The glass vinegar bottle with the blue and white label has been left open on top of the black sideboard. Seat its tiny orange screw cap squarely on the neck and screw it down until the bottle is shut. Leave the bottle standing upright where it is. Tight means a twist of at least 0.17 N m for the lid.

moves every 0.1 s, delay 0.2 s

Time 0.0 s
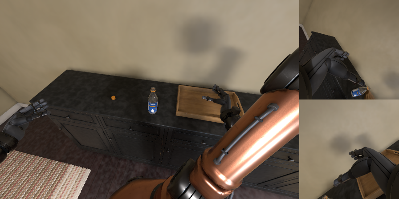C547 R571601355433498574574495567081t513490603i518589604m503590605r489590602e566534290 L414583319571498571568477431080t513510603i518411604m503411605r489410602e421530216

hold
Rm500499500
Ri498500500m500484499r500491501
Ri496500500m500463488r500464495
Ri496500500m501453468r502447473
Ri497500500m502465463r502458456
Rm501485474r502482464
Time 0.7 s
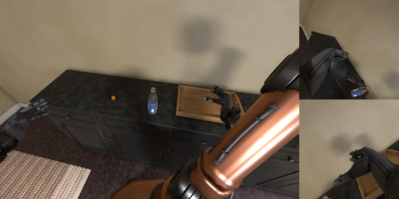C547 R571601355433498574574495567068t513490603i514589604m504551592r489552595e566534290 L414583319571498571568477431080t513510603i518411604m503411605r489410602e421530216

Rr501497482
Rm500499495r500499494
Rt500501500i500499500m500500496r500500495
R494498504498498499500t500512501i500489501r500500497
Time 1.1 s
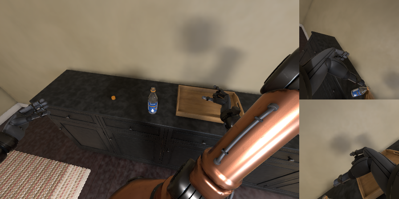C547 R571601355433498574574495567060t513490603i513589604m505536565r492533558e566534290 L414583319571498571568477431080t513510603i518411604m503411605r489410602e421530216

R486494511495495497500t500515501i500485501
R476490519493492495500t500514501i500486501
R468488525490490494500t500505501i500495501
R464487528488488494500t501516499i501484499m501500498r500500498
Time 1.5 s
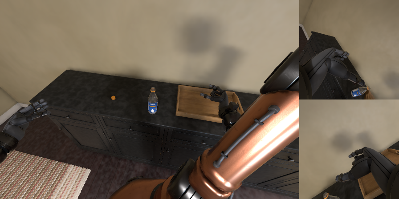C547 R566599360428506569569497573039t513503605i513574605m505537563r492534556e561531287 L414583319571498571569477431080t513510603i518411604m503411605r489410602e420530216

R463486529488487493500t500508500i500494500m500500499r500500499
R463486530488488492500t501518498i501484498m500500498r500500498
R462487530488488492500t499494500i499507500m500500501r500500501
R460489530489488493500
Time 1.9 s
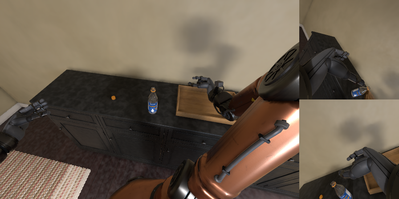C547 R547594374417527549552506585017t513519604i514560605m505537561r492534554e555527281 L414583319571498571569477431080t513510603i518411604m503411605r489410602e421530216

R458490531489488493500
R455494531490489492500
R455498530492491492500
R453502528493492493500
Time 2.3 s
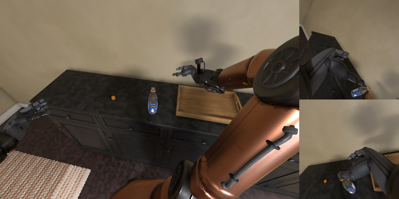C547 R531591385414541531539514591032t512508605i513570605m505537562r492534555e554528285 L414583319571498571569477431080t513510603i518411604m503411605r489410602e421530216

R452506526495493493500
R452510524497495494500
R453514522499496494500
R454518519500498494500
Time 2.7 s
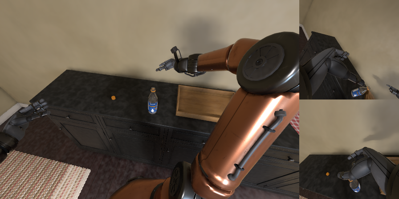C547 R511595397416552518531518593033t512508605i512571605m505537562r492534555e555532297 L414583319571498571569477431080t513510603i518411604m503411605r489410602e421530216

R454520518502499495500
R454523516503500495500
R455525515504501495500e502531538
R457524515504501496500e496533537
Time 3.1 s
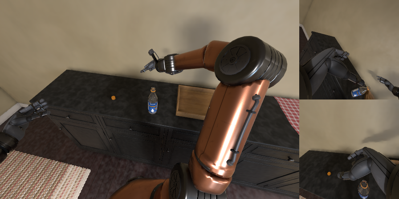C547 R488606406421559517530513594033t512508605i512571605m505537562r492534555e553541312 L414583319571498571569477431080t513510603i518411604m503411605r489410602e421530216

R455524515505501496500e487533536
R454526514505501496500e480533534
R455525514505501496500e474532531
R455526514504500496500e468532527
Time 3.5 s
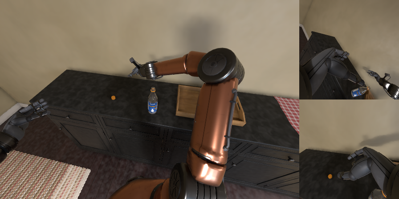C547 R471615412425562522532505595033t512508605i512571605m505537562r492534555e547555327 L414583319571498571569477431080t513510603i518411604m503411605r489410602e421530216

R455526515504501496500e463532523
R455526514505501495500e460533520
R456525514505501495500
R460523513504501496500
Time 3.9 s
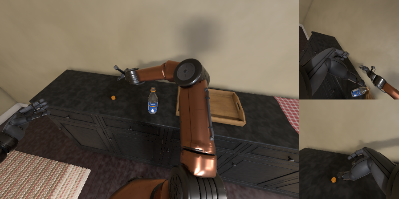C547 R451627419429566526532497595033t512508605i512571605m505537562r492534555e532569338 L414583319571498571569477431080t513510603i518411604m503411605r489410602e421530216

R464521511504501497500
R471517509503500498500
R478513507502500498500
R487507504
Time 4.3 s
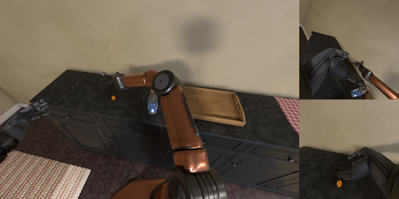C547 R436637424433568530532490594033t512508605i512571605m505537562r492534555e516581341 L414583319571498571569477431080t513510603i518411604m503411605r489410602e421530216

R494503501501501499500
R499500500
hold
hold
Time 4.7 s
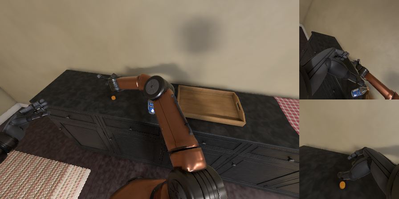C547 R432639425435569532533488594033t512508605i512571605m505537562r492534555e511585341 L414583319571498571569477431080t513510603i518411604m503411605r489410602e421530216

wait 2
R501499500
hold
R500499500
R500499500
hold
R500500500
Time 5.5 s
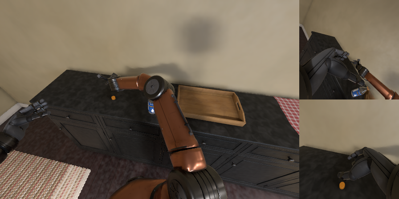C547 R432639425435569532533488594033t512508605i512571605m505537562r492534555e511584341 L414583319571498571568477431080t513510603i518411604m503411605r489410602e421530216

R500504500e502506501 L500503500e501504499
R500510500e502512501 L500510500e501511499
R501517500e501517500 L501517500e501518499
R500521499e500521500 L501522500e500521500
R500526499e500524501 L500526499e497523502
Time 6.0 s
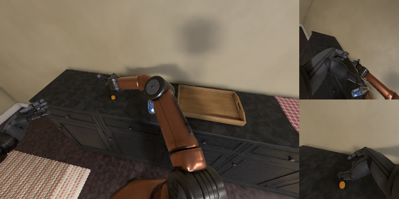C547 R432639425435569532533488594033t512508605i512571605m505537562r492534555e511586341 L414583319571498571569477431080t513510603i518411604m503411605r489410602e420531216

R500525500e500524501 L500525499e497522502
R500522500e500521500 L500522500e499521501
R500520500e500520500 L500520500e500521500
R500519499e500520500 L500519500e500521500
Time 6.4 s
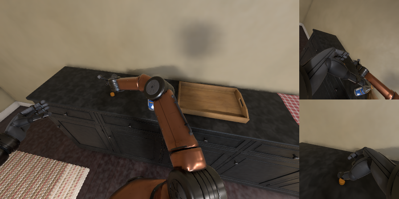C547 R432640425435569532533488594033t512508605i512571605m505537562r492534555e511587341 L414585319571498571569477431080t513510603i518411604m503411605r489410602e420532217

R500519499e500520500 L500519499e501520500
R500519500e500520500 L501519499e501520500
R500520500e500520500 L501520500e500520500
R500520500e500520500 L500520500e500520500
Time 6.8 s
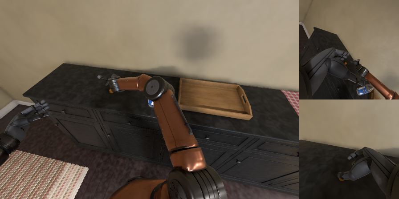C547 R432640425435569532533488594033t512508605i512571605m505537562r492534555e511587341 L414585319571498571568477431080t513510603i518411604m503411605r489410602e420532217

R500520500e500520500 L500520500e500520500
R500519500e501519500 L500519499e501520499
R500515499e501517500 L500515499e503519497
R500508499e501511499 L500508500e504514497
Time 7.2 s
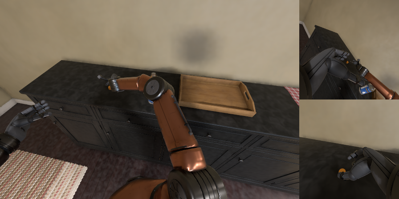C547 R432640425435569532533488594033t512508605i512571605m505537562r492534555e511587341 L414585319571498571569477431080t513510603i518411604m503411605r489410602e420532217

hold
hold
hold
hold
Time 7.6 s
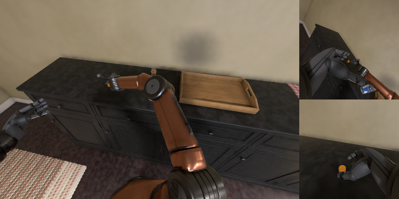C547 R432638425435569532533488594033t512508605i512571605m505537562r492534555e511584341 L414582319571498571568477431080t513510603i518411604m503411605r489410602e421530216

hold
R498507506t500503500i500497500
R495515513t501509500i501492500m500500499r500500499
R493521517500499501500t500504500i500496500m500500499r500501500
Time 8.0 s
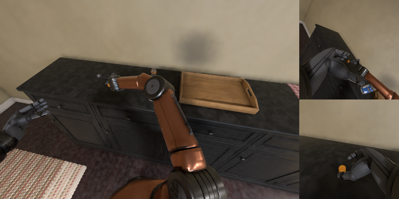C547 R432639426435569532533488594033t512508605i512571605m505537562r492534555e510586341 L414583319571498571568477431080t513510603i518411604m503411605r489410602e421530216

R493523519t500499500i500501500m500500501r500500501
R495522514m500500501r500500501
R497520507
R499516503
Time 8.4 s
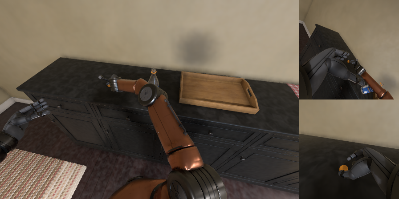C547 R429648433434568531532488594027t513512605i513567605m505537562r492534556e502599340 L414583319571498571569477431080t513510603i518411604m503411605r489410602e421530216

R499512501
R500507500
hold
hold
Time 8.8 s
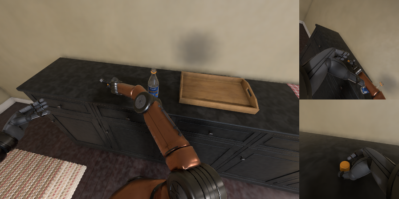C547 R429654434434568531532488594030t512510605i513568605m505537563r492534556e499604339 L414583319571498571569477431080t513510603i518411604m503411605r489410602e421530216

R500499500
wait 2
Rt500506500i500494500
Rt500503500i500496500
Rt501514498i501487498m500500498r500500498
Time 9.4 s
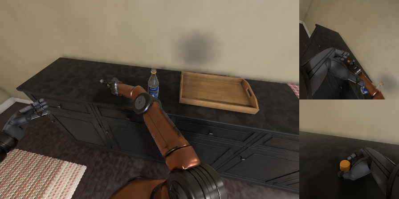C547 R429654434434568531532488594029t513510605i513568605m505537563r492534556e499605339 L414583319571498571568477431080t513510603i518411604m503411605r489410602e421530216

Rt500505500i500495500m500500499r500500499
Rt500504500i500496500m500500501
Rt500506499i500494499m500500501
Rt501518495i502481495m500500498r500500498
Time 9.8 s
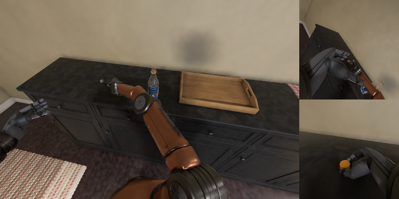C547 R429654434434568531532488594018t513518605i513560605m505536562r492534555e499605339 L414583319571498571568477431080t513510603i518411604m503411605r489410602e421530216

Rt502529489i504472488
R500498500t503529489i505472488m500500497r500500498 L501500500
R500491500t503530488i504470487m500500497r500500498 L506503504500500501500
R501481499500501500500t504530488r500500498 L513506509
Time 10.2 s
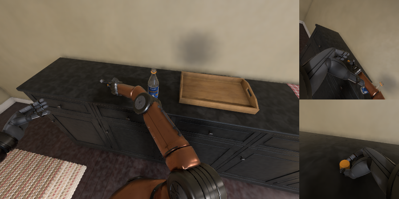C547 R429654434434568531532488594014t512521604i515557605m505537560r492534553e499604339 L414583319571498571569477431080t513510603i518411604m503411605r489410602e421530216

R504470498t504528489i505473489m500500497r500500498 L520509516500500502500
R509461496499502499500t504525491i504476491r500500498 L526512521500500503500
R520459492497503499500t503522493i503479493m500500497r500500498 L531515525500500504500
R529460488495504498500t502519494i500481494r500500498 L535517527500500505500
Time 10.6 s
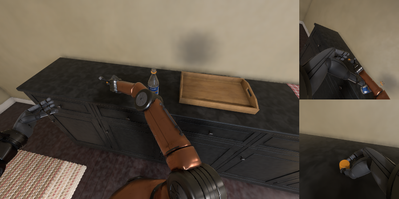C547 R430645434434568532533488594013t513521604i513557605m505537557r492534551e503594340 L420586325571499571569479431080t513510603i518411604m503411605r489410602e418531221

R535462486495505498500t504520494i497479493m500500498r500501498 L536517528500500505500
R535463485495506498500t505519494i502480493m500501498 L536517528500500504500
R536463486494506498500t503516495i503483495r500501499 L535517528500500504500
R536463486494505498500t501514496i502486496r500501499 L534517528500500504500
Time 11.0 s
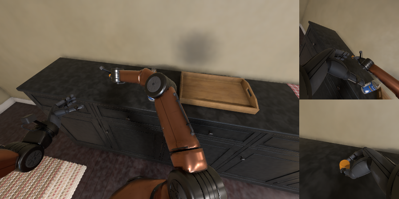C547 R442628429438571533540493591014t513521604i512558605m505537554r492534548e517573339 L435594336571504570570483431080t513510603i518411604m503411605r489410602e416535236

R536463485494505497500 L535517529500500504500
R536463485494505497500t499515496i502485496r500501499 L536517528500500505500
R535462486494505498500t500517495i503483495 L536517528500500505500
R535463486495506498500t500520495i503481494 L535516528500500504500e520513539
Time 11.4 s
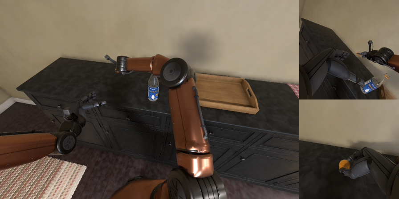C547 R458612422443576532547499588015t515520604i512558605m505538553r492536547e529558332 L450602349571509570571488430080t513510603i518411604m503411605r489410602e418541253

R535464485495506498500t501521494i504480493e523478482 L535516528500500504500e523514537
R536465485494505498500i504479493e522480481 L535516528500500504500e524516534
R540471484494505498500t501520494i503480493 L535518528500500504500
R543478483495505498500 L536517528500500504500
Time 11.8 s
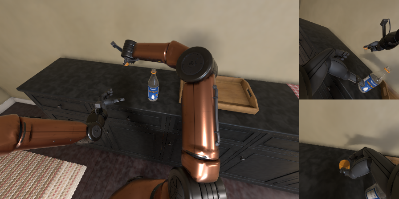C547 R474596416448580530555504583015t513520604i513557605m505538553r492536547e539548324 L466609361570513570571492430080t513510603i518411604m503411605r489410602e428548269

R544488483496505498500 L534516526500500504500
R544496483496504498500 L531514524500500504500
R539501485496503498500t502519494i503482494 L526512521500500504500
R533503487497503499500 L523511518500500503500
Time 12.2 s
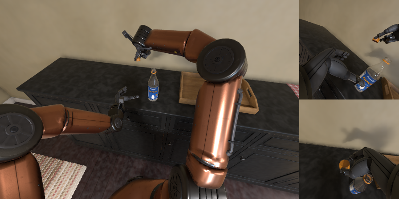C547 R492588409452583529561508579015t513520604i512557605m505538553r492536547e547539312 L481617373570518570571497430080t513510603i518411604m503411605r489410602e439556281

R525503490498502499500t501518495i503483495 L518509514500500502500
R519502492498501499500 L513506511
R511501496499501500500t501517495 L506502506
L502501501
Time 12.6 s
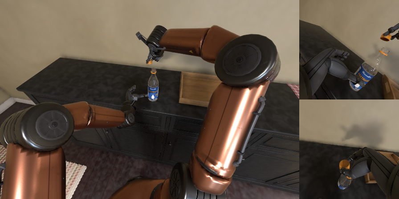C547 R506589404454585527564510576015t513520604i513557605m505538553r492536547e551535305 L490622380569520569571500430080t513510603i518411604m503411605r489410602e446561286

hold
hold
Rt502519495i503482494
hold
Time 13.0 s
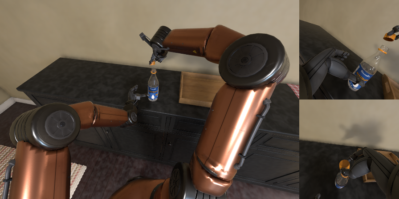C547 R508590403455585527565511575015t513520604i513557605m505538553r492536547e552535305 L491622381569520569571500430080t513510603i518411604m503411605r489410602e446562287

L503501505
L509506514500500501500
Rt502520494i502481494 L516511523
L522512528
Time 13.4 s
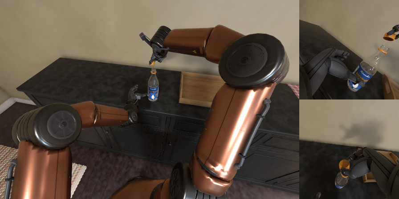C547 R508590403455585527565511575015t513520604i514557605m505538553r492536547e552535305 L494624385569521569571500430080t513510603i518411604m503411605r489410602e448564289

L524511528
R500499499 L522508524
L518505519
L514503514
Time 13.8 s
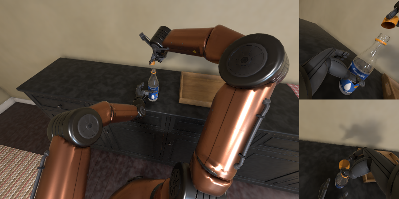C547 R508589403455585527565511575015t513520604i514557605m505538553r492536547e551535305 L504629397569521569571500429080t513510603i518411604m503411605r489410602e457575294

L509502508
L503501503
hold
hold
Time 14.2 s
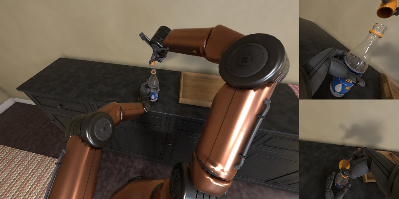C547 R508590403455585527565511575015t513520604i514557605m505538553r492536547e551535304 L507630400569521569571500430080t513510603i518411604m503411605r489410602e461579295

hold
R503505500498501502500 Lt500489501i500511501m500512500r500512500
R505510500495502504500 Li500512501
R506512500495502504500 Lt500486500i500512500m500512500r500511500
R505510499496501503500 Lt500489500i500510500m500511500r500511500
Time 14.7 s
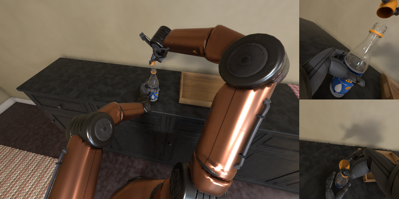C547 R508591403453585525565514575015t513520604i514557605m505538553r492536547e552536305 L507630400569521569571500430074t513504605i518418606m503417605r490417602e461579295

R503508498497500502500t503519494 Lt500494501i500501501m500501500r500504500
R500506498 Lt500483501i500506501m500501500
R500504497 Lt502469498i500513500m500504500r500503500
R501502496501500500500 Lt502467496i499516499m500507499r500505500
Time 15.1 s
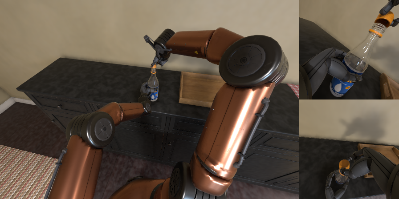C547 R510595402450584521566521573015t513520604i514557605m505538553r492536547e553537306 L507630400569521569571500430061t513499605i518425606m503425605r489426602e461579295

R501501496505501501500 Lt501468494i499518498m500510498
R501502496509501501500
R501502496513500502500t502517495i501483494 Lm500508499
R502503496515500502500t501511498i500489497 Lt502467495i500517499
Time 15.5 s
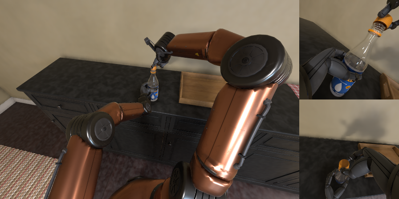C547 R510597401449582528566516574015t514520604i514557605m505538553r492536547e553535303 L507630400569521569571500430058t513496605i517426606m503426605r489426602e461579295

R501504496516501502500t500509498i500491498
R500504497515500503500
R499504499510500503500i501492498
R500504500505500501500t499510498i501491498
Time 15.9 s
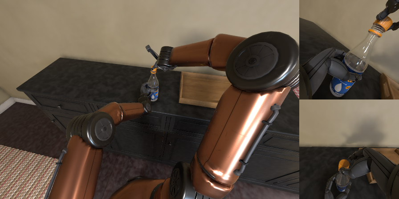C547 R510598400447573543566503576016t515519605i513557605m505538553r492536547e552532298 L507630400569521569571500430058t513497605i517426606m503426605r489426602e461579295

R500503501
R500502501501500500500t499511498i501490498
R500502500t500513497i501489497
Rt500516496i502488496
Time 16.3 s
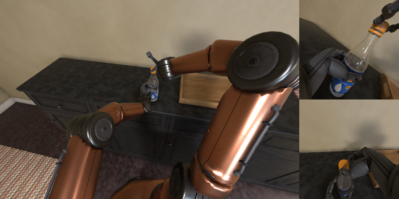C547 R510599400446569548565499576015t514519605i513557605m505538553r492536547e553533299 L507630400569521569571500430058t513496605i518426606m503426605r489426602e461579295

Rt500518495i502486496
Rt500520495i502485496
Rt500516496i501488496
Rt500505499i501496499
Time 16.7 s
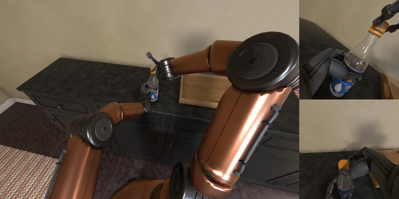C547 R510599400446569548565498576015t514519604i513556605m505538553r492536547e553533299 L507630400569521569571500430058t513496605i518426606m503426605r489426602e461579295

Rt500498500i500501500
Rt500496500i500503500
R500500501t500495500i500505500
Rt499494500i500508500m500499504r500499504
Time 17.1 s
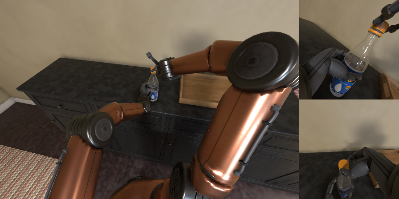C547 R510600400446569548565498576018t514517605i513558605m505538553r492536547e553533299 L507630400569521569571500430058t513496605i518426606m503426605r489426602e461579295

R500499500t499496500m500498506
Rt499498500m500499506r500499504
Rt499500500m500500505r500499505
Ri500501501m500501504
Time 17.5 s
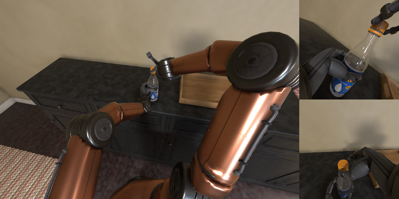C547 R510600400446569548565499576026t514512605i513565605m505536557r492535550e553533299 L507630400569521569571500430058t513496605i518426606m503426605r489426602e461579295

Rr500499503
hold
Rr500500501
hold
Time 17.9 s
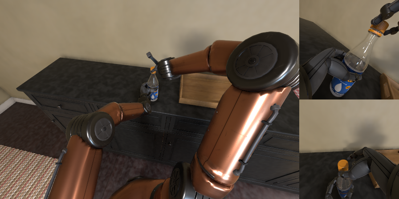C547 R510600400446569548565499576027t513512605i513566606m505537562r492534555e553533299 L507630400569521569571500430058t513496605i518426606m503426605r489426602e461579295

R500499499
R500493499500499500500
R500488500501497499500 Lt501467495r501505500
R499490500502493496500
R500495501502488494500
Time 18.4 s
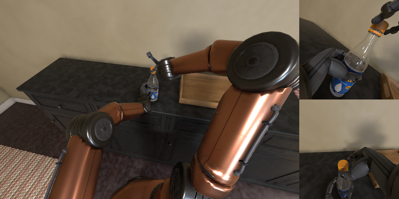C547 R510598400445569547564498577027t513512605i513566606m505537562r492534555e552532298 L507630400569521569571500430058t513496605i518426606m503426605r489426602e461579295

R500497502502485493500
R500497501503484493500
R499497501503484493500
R499497501502484492500
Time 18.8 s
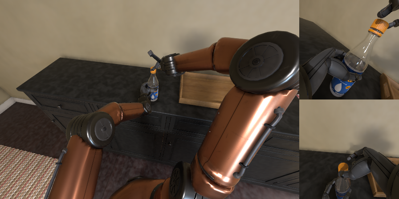C547 R510596400443573538546489588027t513512605i513566606m505537562r492534555e553532297 L507630400569521569571500430058t513496605i518426606m503426605r490426602e461579295

R499497501503484492500
R499497501503484493500
R500497501503484493500
R499496502503483492500
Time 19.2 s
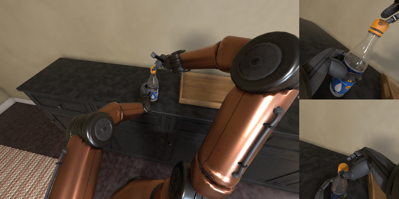C547 R510595400444578527522482596027t513512605i513566606m505537562r492534555e555532297 L507630400569521569571500430058t513496605i518426606m503426605r490426602e461579295

R499497502503484492500
R498498501503484492500
R499497501502484493500
R499497501502484493500
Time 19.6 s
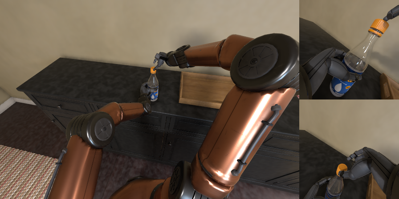C547 R510594401448583518498477597027t513512605i513566606m505537562r492534555e556534300 L507630400569521569571500430058t513496605i518426606m503426605r490426602e461579295

R498497501503484492500
R498497500503484492500
R499497500503483493500
R499497501503483493500
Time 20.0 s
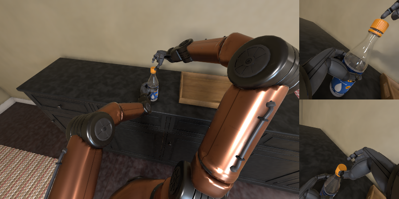C547 R510593401456589508469476592027t513512605i513566606m505537562r492534555e556536303 L507630400569521569571500430058t513496605i518426606m503426605r490426602e461579295

R499498501503484492500
R498498501503484492500
R498498500502484492500
R499497500502484492500
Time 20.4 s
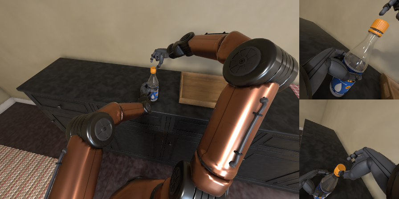C547 R510593401464593503447477582027t513512605i513566606m505537562r492534555e556539308 L507630400569521569571500430058t513496605i518426606m503426605r490426602e461579295

R499497500503484492500
R498498500503484493500
R498498500503484493500
R498497500503484492500
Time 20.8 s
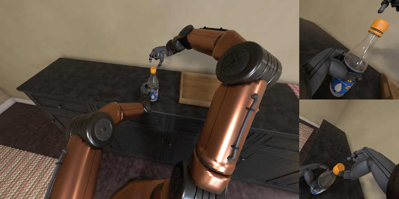C547 R510592401475597499427482565027t513512605i513566606m505537562r492534555e555543314 L507630400569521569571500430058t513496605i518426606m503426605r490426602e461579295

R498497500503484492500
R498498500503484493500
R499498500502484493500
R499498500502486493500
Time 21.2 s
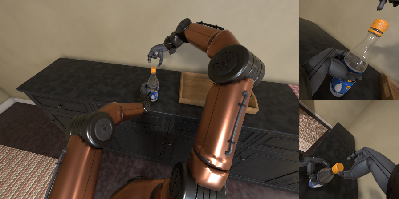C547 R509591401486599498411489545027t513512605i513566606m505537562r492534555e553548320 L507630400569521569571500430058t513496605i518426606m503426605r490426602e461579295

R498498500502488494500
R498498500502490495500
R499499500502492496500
R500500499501494497500
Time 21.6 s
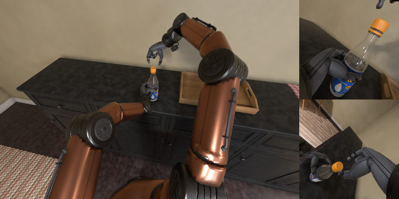C547 R509590401496600499403497525027t513512605i513566606m505537562r492534555e549552325 L507630400569521569571500430058t513496605i518426606m503426605r490426602e461579295

hold
hold
hold
hold
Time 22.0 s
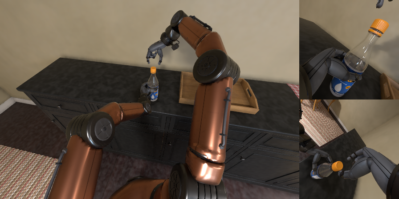C547 R509590401500600500402500519027t513512605i513566606m505537562r492534555e548553326 L507630400569521569571500430058t513496605i518426606m503426605r490426602e461579295

hold
R499500499
hold
R499499500
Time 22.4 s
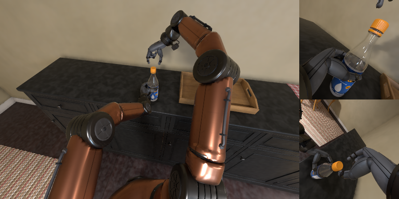C547 R509590401500600500402500519027t513512605i513566606m505537562r492534555e548552326 L507630400569521569571500430058t513496605i518426606m503426605r490426602e461579295

hold
Lm501507500r500505500
hold
Rt500498500i500504500m500500504
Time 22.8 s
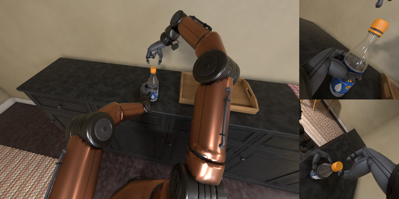C547 R509590401500600500402500519027t513512605i513566606m505537562r492534555e548552326 L507630400569521569571500430058t513496605i518426606m503426605r490426602e461579295

Rt500491501i502511501m499504519
Rt500483500i504517500m499523536
Rt500481499i506515499m499544537
Rt500487498i505511498m501546522
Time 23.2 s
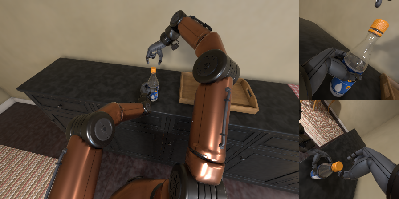C547 R509590401500600500402500519037t513506605i514575607m505538575r492534555e548552326 L507630400569521569571500430058t513496605i518426606m504426605r489426602e461579295

Rm501528506
Rm501514500
hold
R500500499t500505501i501495501m500494500
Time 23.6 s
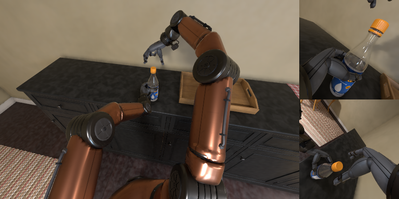C547 R509590401500600500402500519081t513490604i519587605m505585606r492534555e548552326 L507630400569521569571500430058t513496605i518426606m504426605r489426602e461579295

R500504499500499500500t500511501i501488501m500489500
R499507498t500514501m500489500
R499509498t500512500m500489500
R499510497t500510500i500494499m500488500
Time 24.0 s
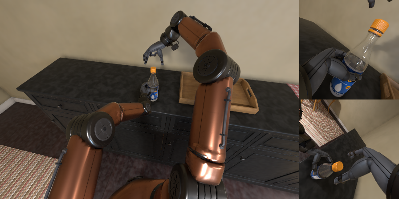C547 R509592401500600500402500518068t513498605i520578607m505579606r492534555e548552326 L507630400569521569571500430058t513496605i518426606m504426605r489426602e461579295

R499509498t500505500i500491500m500494500
R500508499t500505500i500492500m500495500
R500507500t500504500i500497500
R500506500i500498500
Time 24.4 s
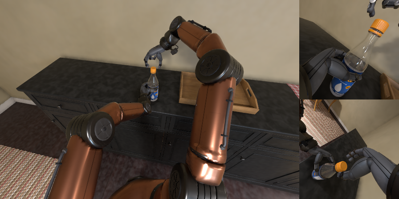C547 R508596400500600500402500518047t513509605i520569606m505568606r492534555e549552325 L507630400569521569571500430058t513496605i518426606m504426605r489426602e461579295

R499506499500500499500t500505499i499496499m500496499
R500504499t500501500i500499500m500499500
R500501500
R500500500i500501500
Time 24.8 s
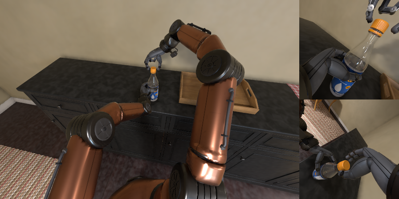C547 R508599400500600500402500518038t513514604i520565605m505564605r492534555e550552325 L507630400569521569571500430058t513496605i518426606m504426605r489426602e461579295

hold
hold
Rt500506500i500494500m500493500
Rt500504500i500497500m500497500
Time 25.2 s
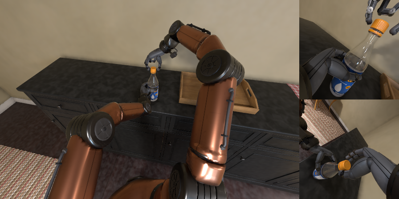C547 R508599400500600500402500518040t513513605i520565605m505565606r492534555e550552325 L507630400569521569571500430058t513496605i518426606m504426605r489426602e461579295

Rt501514498i500493499m500493498r500500499
Rt500505500i500494500m500494500r500499500
Rt499501500m500497500r500500501
Rt500502499i500499500m500498499r500500501
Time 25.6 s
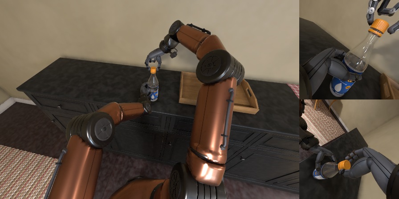C547 R509599400500600500402500518026t513520604i520559605m505560605r492534555e550552325 L507630400569521569571500430058t513496605i518426606m504426605r489426602e461579295

Rt501517495i499495498m500494497r500501498
Rt503528490i499490496m500488495r500500497
Rt503531488i498487496m500485494
Rr500500498
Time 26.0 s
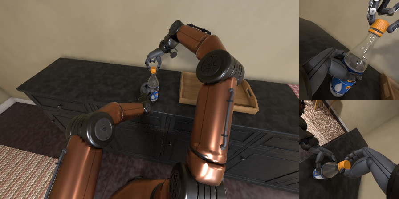C547 R509599400500600500402500518024t513522604i520557605m505559605r492534554e550552325 L507630400569521569571500430058t513496605i518426606m504426605r489426602e461579295

Ri498486496m500484494r500500498 Lt502468495
Rr500500498
Rr500500498
hold
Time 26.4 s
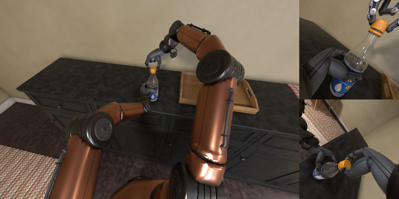C547 R508599400500600500402500518023t513522604i520557605m506559605r492534551e550552325 L507630400569521569571500430058t513496605i518426606m504426605r489426602e461579295

R500499500500502500500r500500498
R500500500500513500500t502523492i499490497m499487495r500501498
R500500499500526500500t502521493i499491498m499488496r500501498
R500501498500538500500
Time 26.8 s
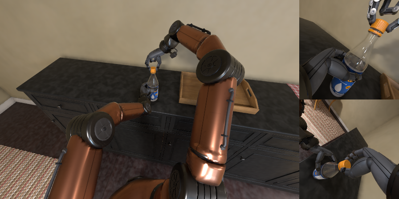C547 R508599400500600500402500521023t513522604i520557605m506559605r492534549e550550323 L507630400569521569571500430058t513496605i518426606m504425605r489426602e461579295

R500501499500546501500m499488496r500501499
R500501500500545501500t503523492i498490497m499487495
R500501500500541501500t503526490i498488496m499486494r500501499
R499501500499538501500t504530488i498486496m499484494
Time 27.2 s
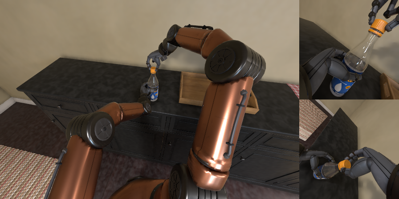C547 R509599400500600500431500572024t513522604i520557605m505559605r492536548e548538311 L507630400569521569571500430058t513496605i518426606m504425605r489425602e461579295

R499502499499537501500m500484494
R500502499499537500500
R500502500499539500500i498485495
R500503500499542500500
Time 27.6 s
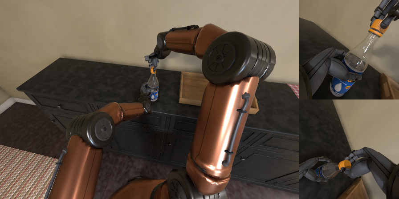C547 R508599400500600500487500599023t514523604i520558605m505559605r492536547e540533306 L507630400569521569571500430058t513496605i518426606m504425606r489425602e461579295

R500503500498546500500
R500504499498549500500
R500504499499551500500
R500504499498553500500
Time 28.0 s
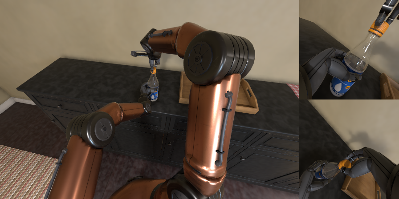C547 R508599401500600500542500591023t514523604i521557605m505559605r492536547e528535309 L507630400569521569571500430058t513496605i518426606m504426606r489425602e461579295

R500504499498552500500
R500505499498547500500
R500505499498538501500
R500504498498521501500
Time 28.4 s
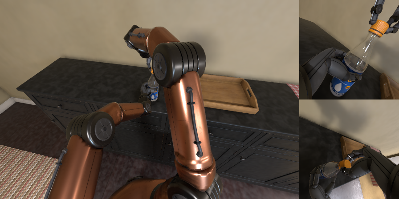C547 R509598401501600502593499536023t514522604i521557605m505559605r492536547e512546319 L507630400569521569571500430058t513497605i518426606m504426606r489426602e462579295

hold
hold
Rt501529488i497486496m499486495
R500500500500500500500
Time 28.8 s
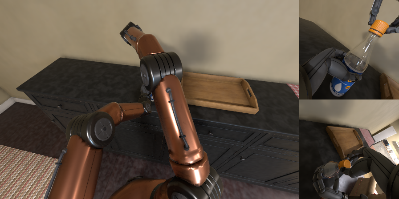C547 R509598401501600501599499511023t515522604i521557605m505558605r492536547e508551323 L507630400569521569571500430058t512497605i518426606m504426606r489426602e461579295

hold
Lt504468495i499516499m499507500
hold
hold
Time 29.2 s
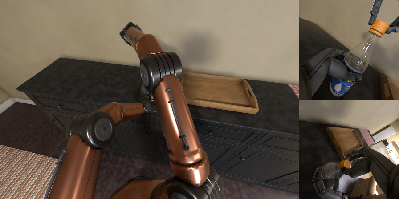C547 R509598401502600503599498511023t514522604i520557605m504559605r492536547e508551323 L507630399569521569571500429058t513497605i518427606m504426606r490426602e461579295

R500500500500500500500
hold
hold
hold
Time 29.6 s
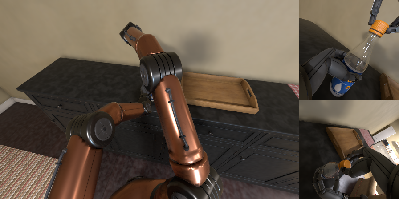C547 R509598401502600503599498511023t514522604i520557605m504559605r492536547e508551323 L507630400569521569571501429058t513497605i517427606m503426606r489426602e461579295

R500500498t500519494i499490498m501490497
R500502497498500501500t500505499i500498499m500498499
R500504497497501502500t500499500i500501500m500501500
R500504498497501502500t500497500i500504500m499504500
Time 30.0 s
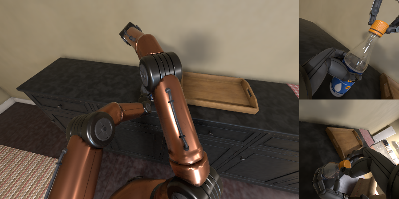C547 R509598401502600503599498511024t514522604i520557605m505559605r492536547e508551323 L507630400569521569571501429058t513497605i517426606m503426606r489426602e461579295

Rt499493499i499507500m500507500r500500501
Rt498493500i499507500m500505500r500499504
Ri500503500m501502500r500499504
Rt499499500r500499505
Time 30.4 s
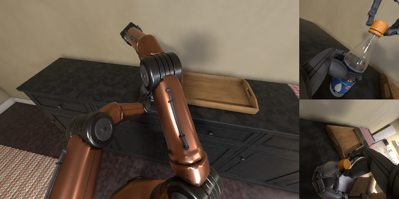C547 R509599400500600500600500510035t514516604i520563605m504564605r492536547e508552323 L507630400569521570571501430058t513496605i517426606m503426606r489426602e461579295

Rr500499504
Rr500499504
hold
hold
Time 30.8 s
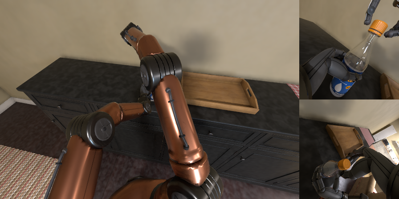C547 R509599400500600500600500510039t513513604i520565605m505565605r492534553e508552323 L507630400569521570571501430058t513496605i517426606m503426606r489426602e461579295

hold
hold
R500500499500496500500 Lt502468495
R499500499500484500500
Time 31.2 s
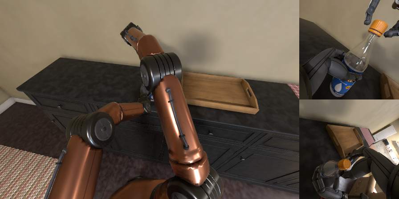C547 R509600400500600500599500510038t513514604i520565605m505565605r492534555e508552324 L507630400569521569571501430058t513496605i517426606m503426606r489426602e461579295

R499499499500471500500
R500499499501459500500
R501499499501451500500
R500499499501448500500
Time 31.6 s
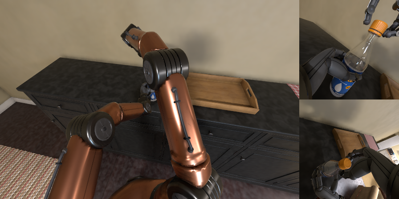C547 R509600400500600500588500548038t513514604i520565605m505565605r492534555e515542316 L507630400569521569571500430058t513496605i517426606m503426606r489426602e462579295

R500498499501448500500
R500498500502450500500
R500498500502451500500
R500499500501456500500
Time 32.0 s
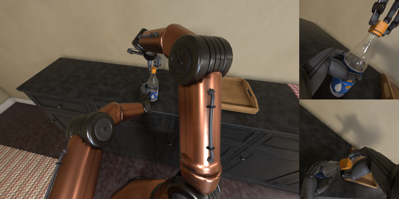C547 R508600400501600499538500593038t513514604i520565605m505565605r492534555e532533307 L507630400569521570571501430058t513496605i517426606m503426606r489426602e461579295

R501498501500461500500
R501498501501463500500 Lt501468495m501508499
R501498501501463500500
R501499501501463500500
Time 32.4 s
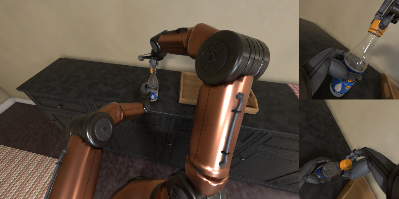C547 R508600400501600500475501597038t513514604i520565605m505565605r492534555e543534306 L507630400569521569571501430058t513496605i517426606m503426606r489426602e461579295

R500500500500461500500
R499500500500459499500
R500499500501467500500
R500500500501484501500
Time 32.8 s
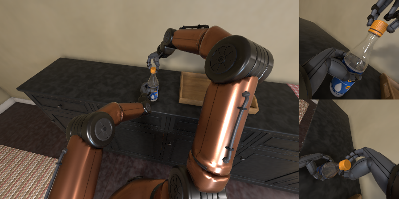C547 R508600400501600500422501562038t513514604i520565605m505565605r492534555e549541314 L507630400569521569571500430058t513496605i517426606m503426606r489425602e461579295

R500500499500496500500
hold
hold
Rt499511500i500489500m500489500
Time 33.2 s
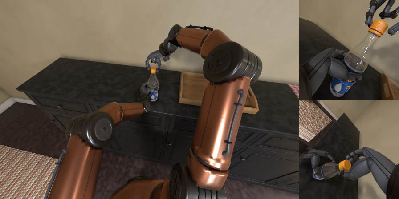C547 R508600400500600500413500550038t513514604i520565605m505565605r492534555e550543317 L507630400569521569571500430058t513496605i517426606m503426606r489425602e461579295

R500499500t500507500i499496500m500497500
Rt500503500i500496500m500497500
Rt500504499i499496499m500496499
Rt501516496i499490498m500489497r500500498
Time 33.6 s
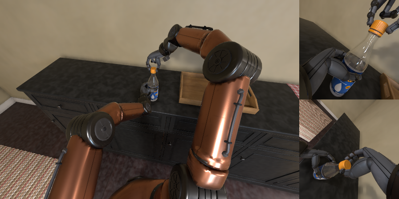C547 R508600400500600500413500550028t513519604i520559605m505561605r492534555e550543317 L507630400569521569571500430058t513496605i517426606m503426606r489426602e461579295

Rt503528490i498485495m500485494
Rr500500498
Rt501520494i499491497m500489496r500500498
Rr500500498
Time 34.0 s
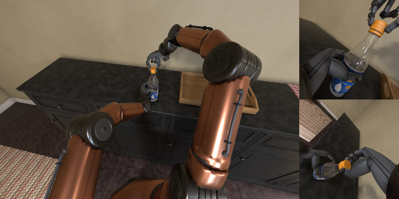C547 R508600400500600500413500550023t514521604i520556605m505558605r492534553e550543317 L507630400569521569571500430058t513496605i517426606m503426606r489426602e461579295

Rr500500498
Rr500500498
hold
R500499500500506500500r500500498
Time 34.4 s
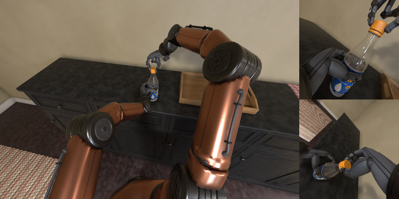C547 R508600400500600500414500550023t513521604i520556605m505558605r492534550e550543317 L507630400569521569571500430058t513496605i517426606m503426606r489426602e461579295

R500500500500517500500
R500500499500528500500r500501498
R500500499499536500500
R500501499499539501500
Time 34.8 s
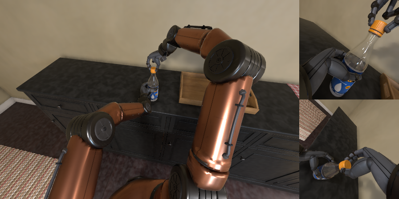C547 R508600400500600500428500569023t513521604i520556605m505558605r492534549e548539312 L507630400569521569571500430058t513496605i517426606m504426606r489425602e461579295

R500501499500538501500
R500501499499538501500t502521493i498490498m499488496r500501499
R500502499499538501500t503524491i498489497m499486495
R500502499499539500500t503527489i498487496m499485494
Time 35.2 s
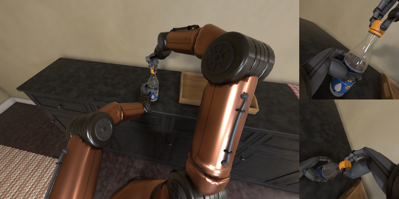C547 R508600400500600500476500597023t512521604i520556605m505559605r492535548e541534306 L507630400569521569571500430058t512496605i517426606m504426606r489425602e461579295

R501502499499540500500t503528488i498486495m500484493
R501502500499539500500t503527489e476504508
R501502499499534499500
R501503499498526499500
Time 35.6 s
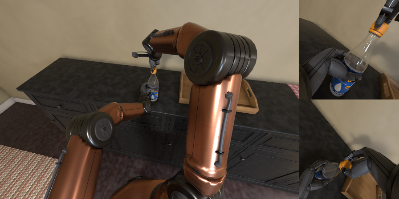C547 R508599401499600501533499594022t512522604i521556605m505559605r492536547e531533307 L507630400569521569571500429058t512496605i517426606m504426606r489425602e462579295

R500503499498521500500
R501503499499519500500t504526490i497488496m499484494
R501503498499519500500 L499500501500499500500
R501503498498520500500 Lt503468495i500516498m499507499r500505501
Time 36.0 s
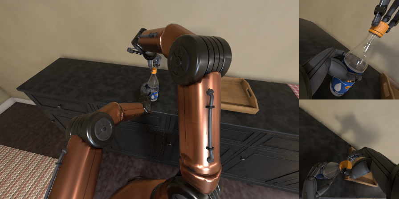C547 R508599401500600502565499576022t510522604i520555605m506559605r492536547e524536310 L507630400569521569571501429058t512497605i517427606m504426606r490425602e461579295

R500503499498520500500t508526490
R500503499498519500500
R500503498498515500500 Lt504467495i500515499r499503500
Rt510526490
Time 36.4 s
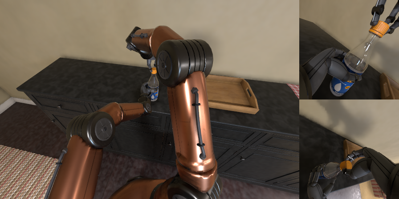C547 R508599401500600501581499558022t508522603i520555605m506559605r492536547e518539314 L507630400569521569571501429058t512497604i518427605m503426606r490426603e462579295

hold
R500500500500500500500t512527489 L500500500500500500500
hold
hold
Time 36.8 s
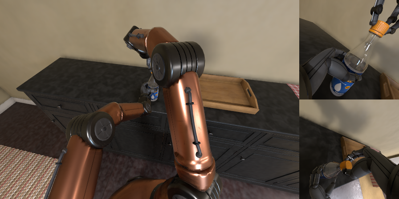C547 R508599401501600502584498554022t508522603i520555605m506560605r492536547e516540314 L507630399569521569570501429058t512497604i519427606m503426606r489425603e461579295

hold
hold
Rt510521493i498492497m499487495 Lt503475498i499512500m500505500r500503500
Rt504507499i499497500m499495499 Lt501492500i500504500m500502500r500501500
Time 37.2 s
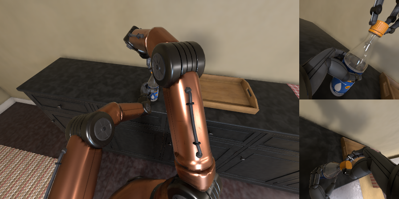C547 R508599401501600502584498554022t509522604i520555605m506559605r492536547e516540314 L507630399569521569570501429058t512497604i519427606m503426606r489425603e461579295

Rt500499500i500501500m500501500 Lt500501500i500499500m500499500r500499500
Rt500497500i500503500m500503500 Lt500503500i500497500m500497500r500497500
Rt500496500i500505500m500505500 Lt500504500i500495500m500495500r500495500
Rt503488500i500513500m500511500r500499504 Lt501512498i500486498m500486499r500489500
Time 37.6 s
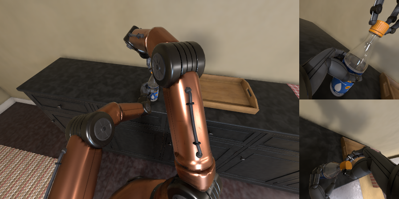C547 R508599401501600501584499554026t508520604i520556605m506562605r492536547e516540314 L507630399569521569570501429063t512500604i518425606m503424606r489424603e461579295

Rt503490500i500514500m500508500r500498505 Lt501512498
Rt503494501i499511500m500503500r500498506 Lt500507499i499492499r500492499
Ri500502500r500499504 L500499499m500497500r501495499
R500499500t501500500r500500503
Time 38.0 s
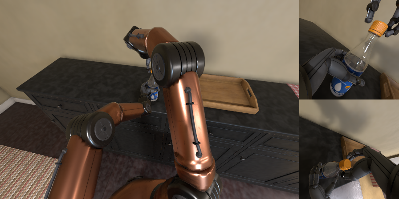C547 R508599401501600501585499553048t511510604i520571605m506570605r492534552e516540314 L507630399569521569571501429080t513512603i518411604m503411605r489413603e461579295

Ri500497500
Rt501500500 Lt500499500
Rr500500501
hold
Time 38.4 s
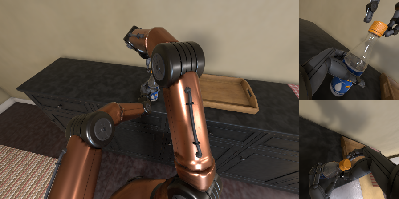C547 R508599401501600501585499553047t512510604i520569605m506569605r492534555e516540314 L507630399569521569571501429080t512511603i518411604m503410605r490410602e461579295

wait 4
R500498499 L499499499
R500490499 L495499494
R501480498501500500500 L490499489
R502475490506500501500 L483499482
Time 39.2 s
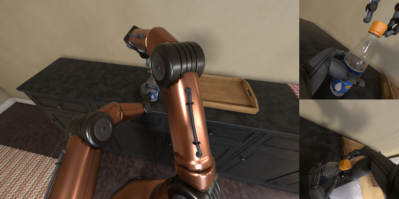C547 R508598400501600501585499553047t512510605i520569605m506569605r492534556e516540314 L507629399569521569571501429080t512510603i518411604m503410605r490410602e460578295

R503474481510500502500 L477497477
R504477474514500502500 L475497473
R505481471516501502500 L474497472
R505485473515501503500 L476498475
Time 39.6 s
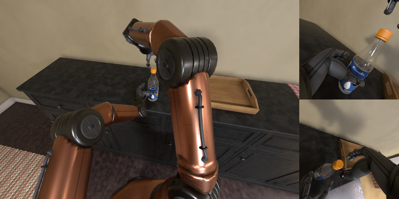C547 R509587394499599515585493553047t512510605i520569605m506569605r492534556e523532304 L497629389569521569571501429080t512510603i518411604m503410605r490410602e452571292

R504488478513500503500 L479498479
R504491482510500502500 L484499484
R503493486507500501500 L487499487
R501496492504500500500 L493499492
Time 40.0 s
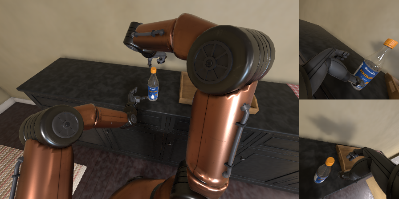C547 R511582386495594533585486551047t512510605i520569605m506569605r492534556e536527293 L488628381569521569571501429080t512510603i518411604m503410605r490410602e443565288

hold
hold
L500500501
hold
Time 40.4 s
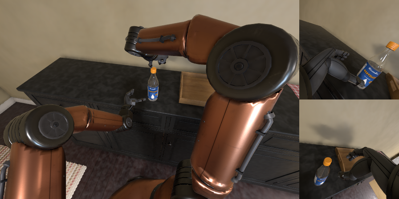C547 R511580383495592538585484550047t512510605i520569605m506569605r492534556e538526291 L486628378569521569571501429080t512510603i518411604m503410605r490410602e441564287

hold
R500499500
hold
hold
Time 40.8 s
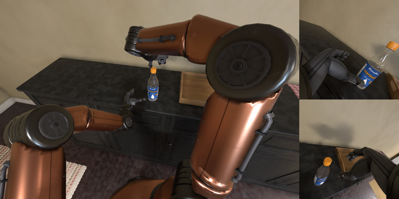C547 R511580383495592538585484550047t512510605i520569605m506569605r492534556e538526291 L486628378569521569571501429080t512510603i518411604m503410605r490410602e441564287

hold
hold
hold
hold
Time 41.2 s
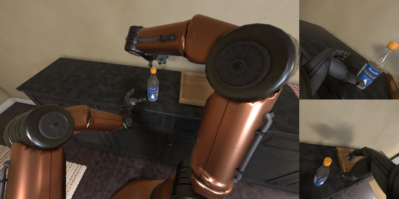C547 R511580383495592538585484550047t512510605i520569605m506569605r492534556e538526291 L486628378569521569571501429080t512510603i518411604m503410605r490410602e441564287

hold
hold
hold
hold
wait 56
done
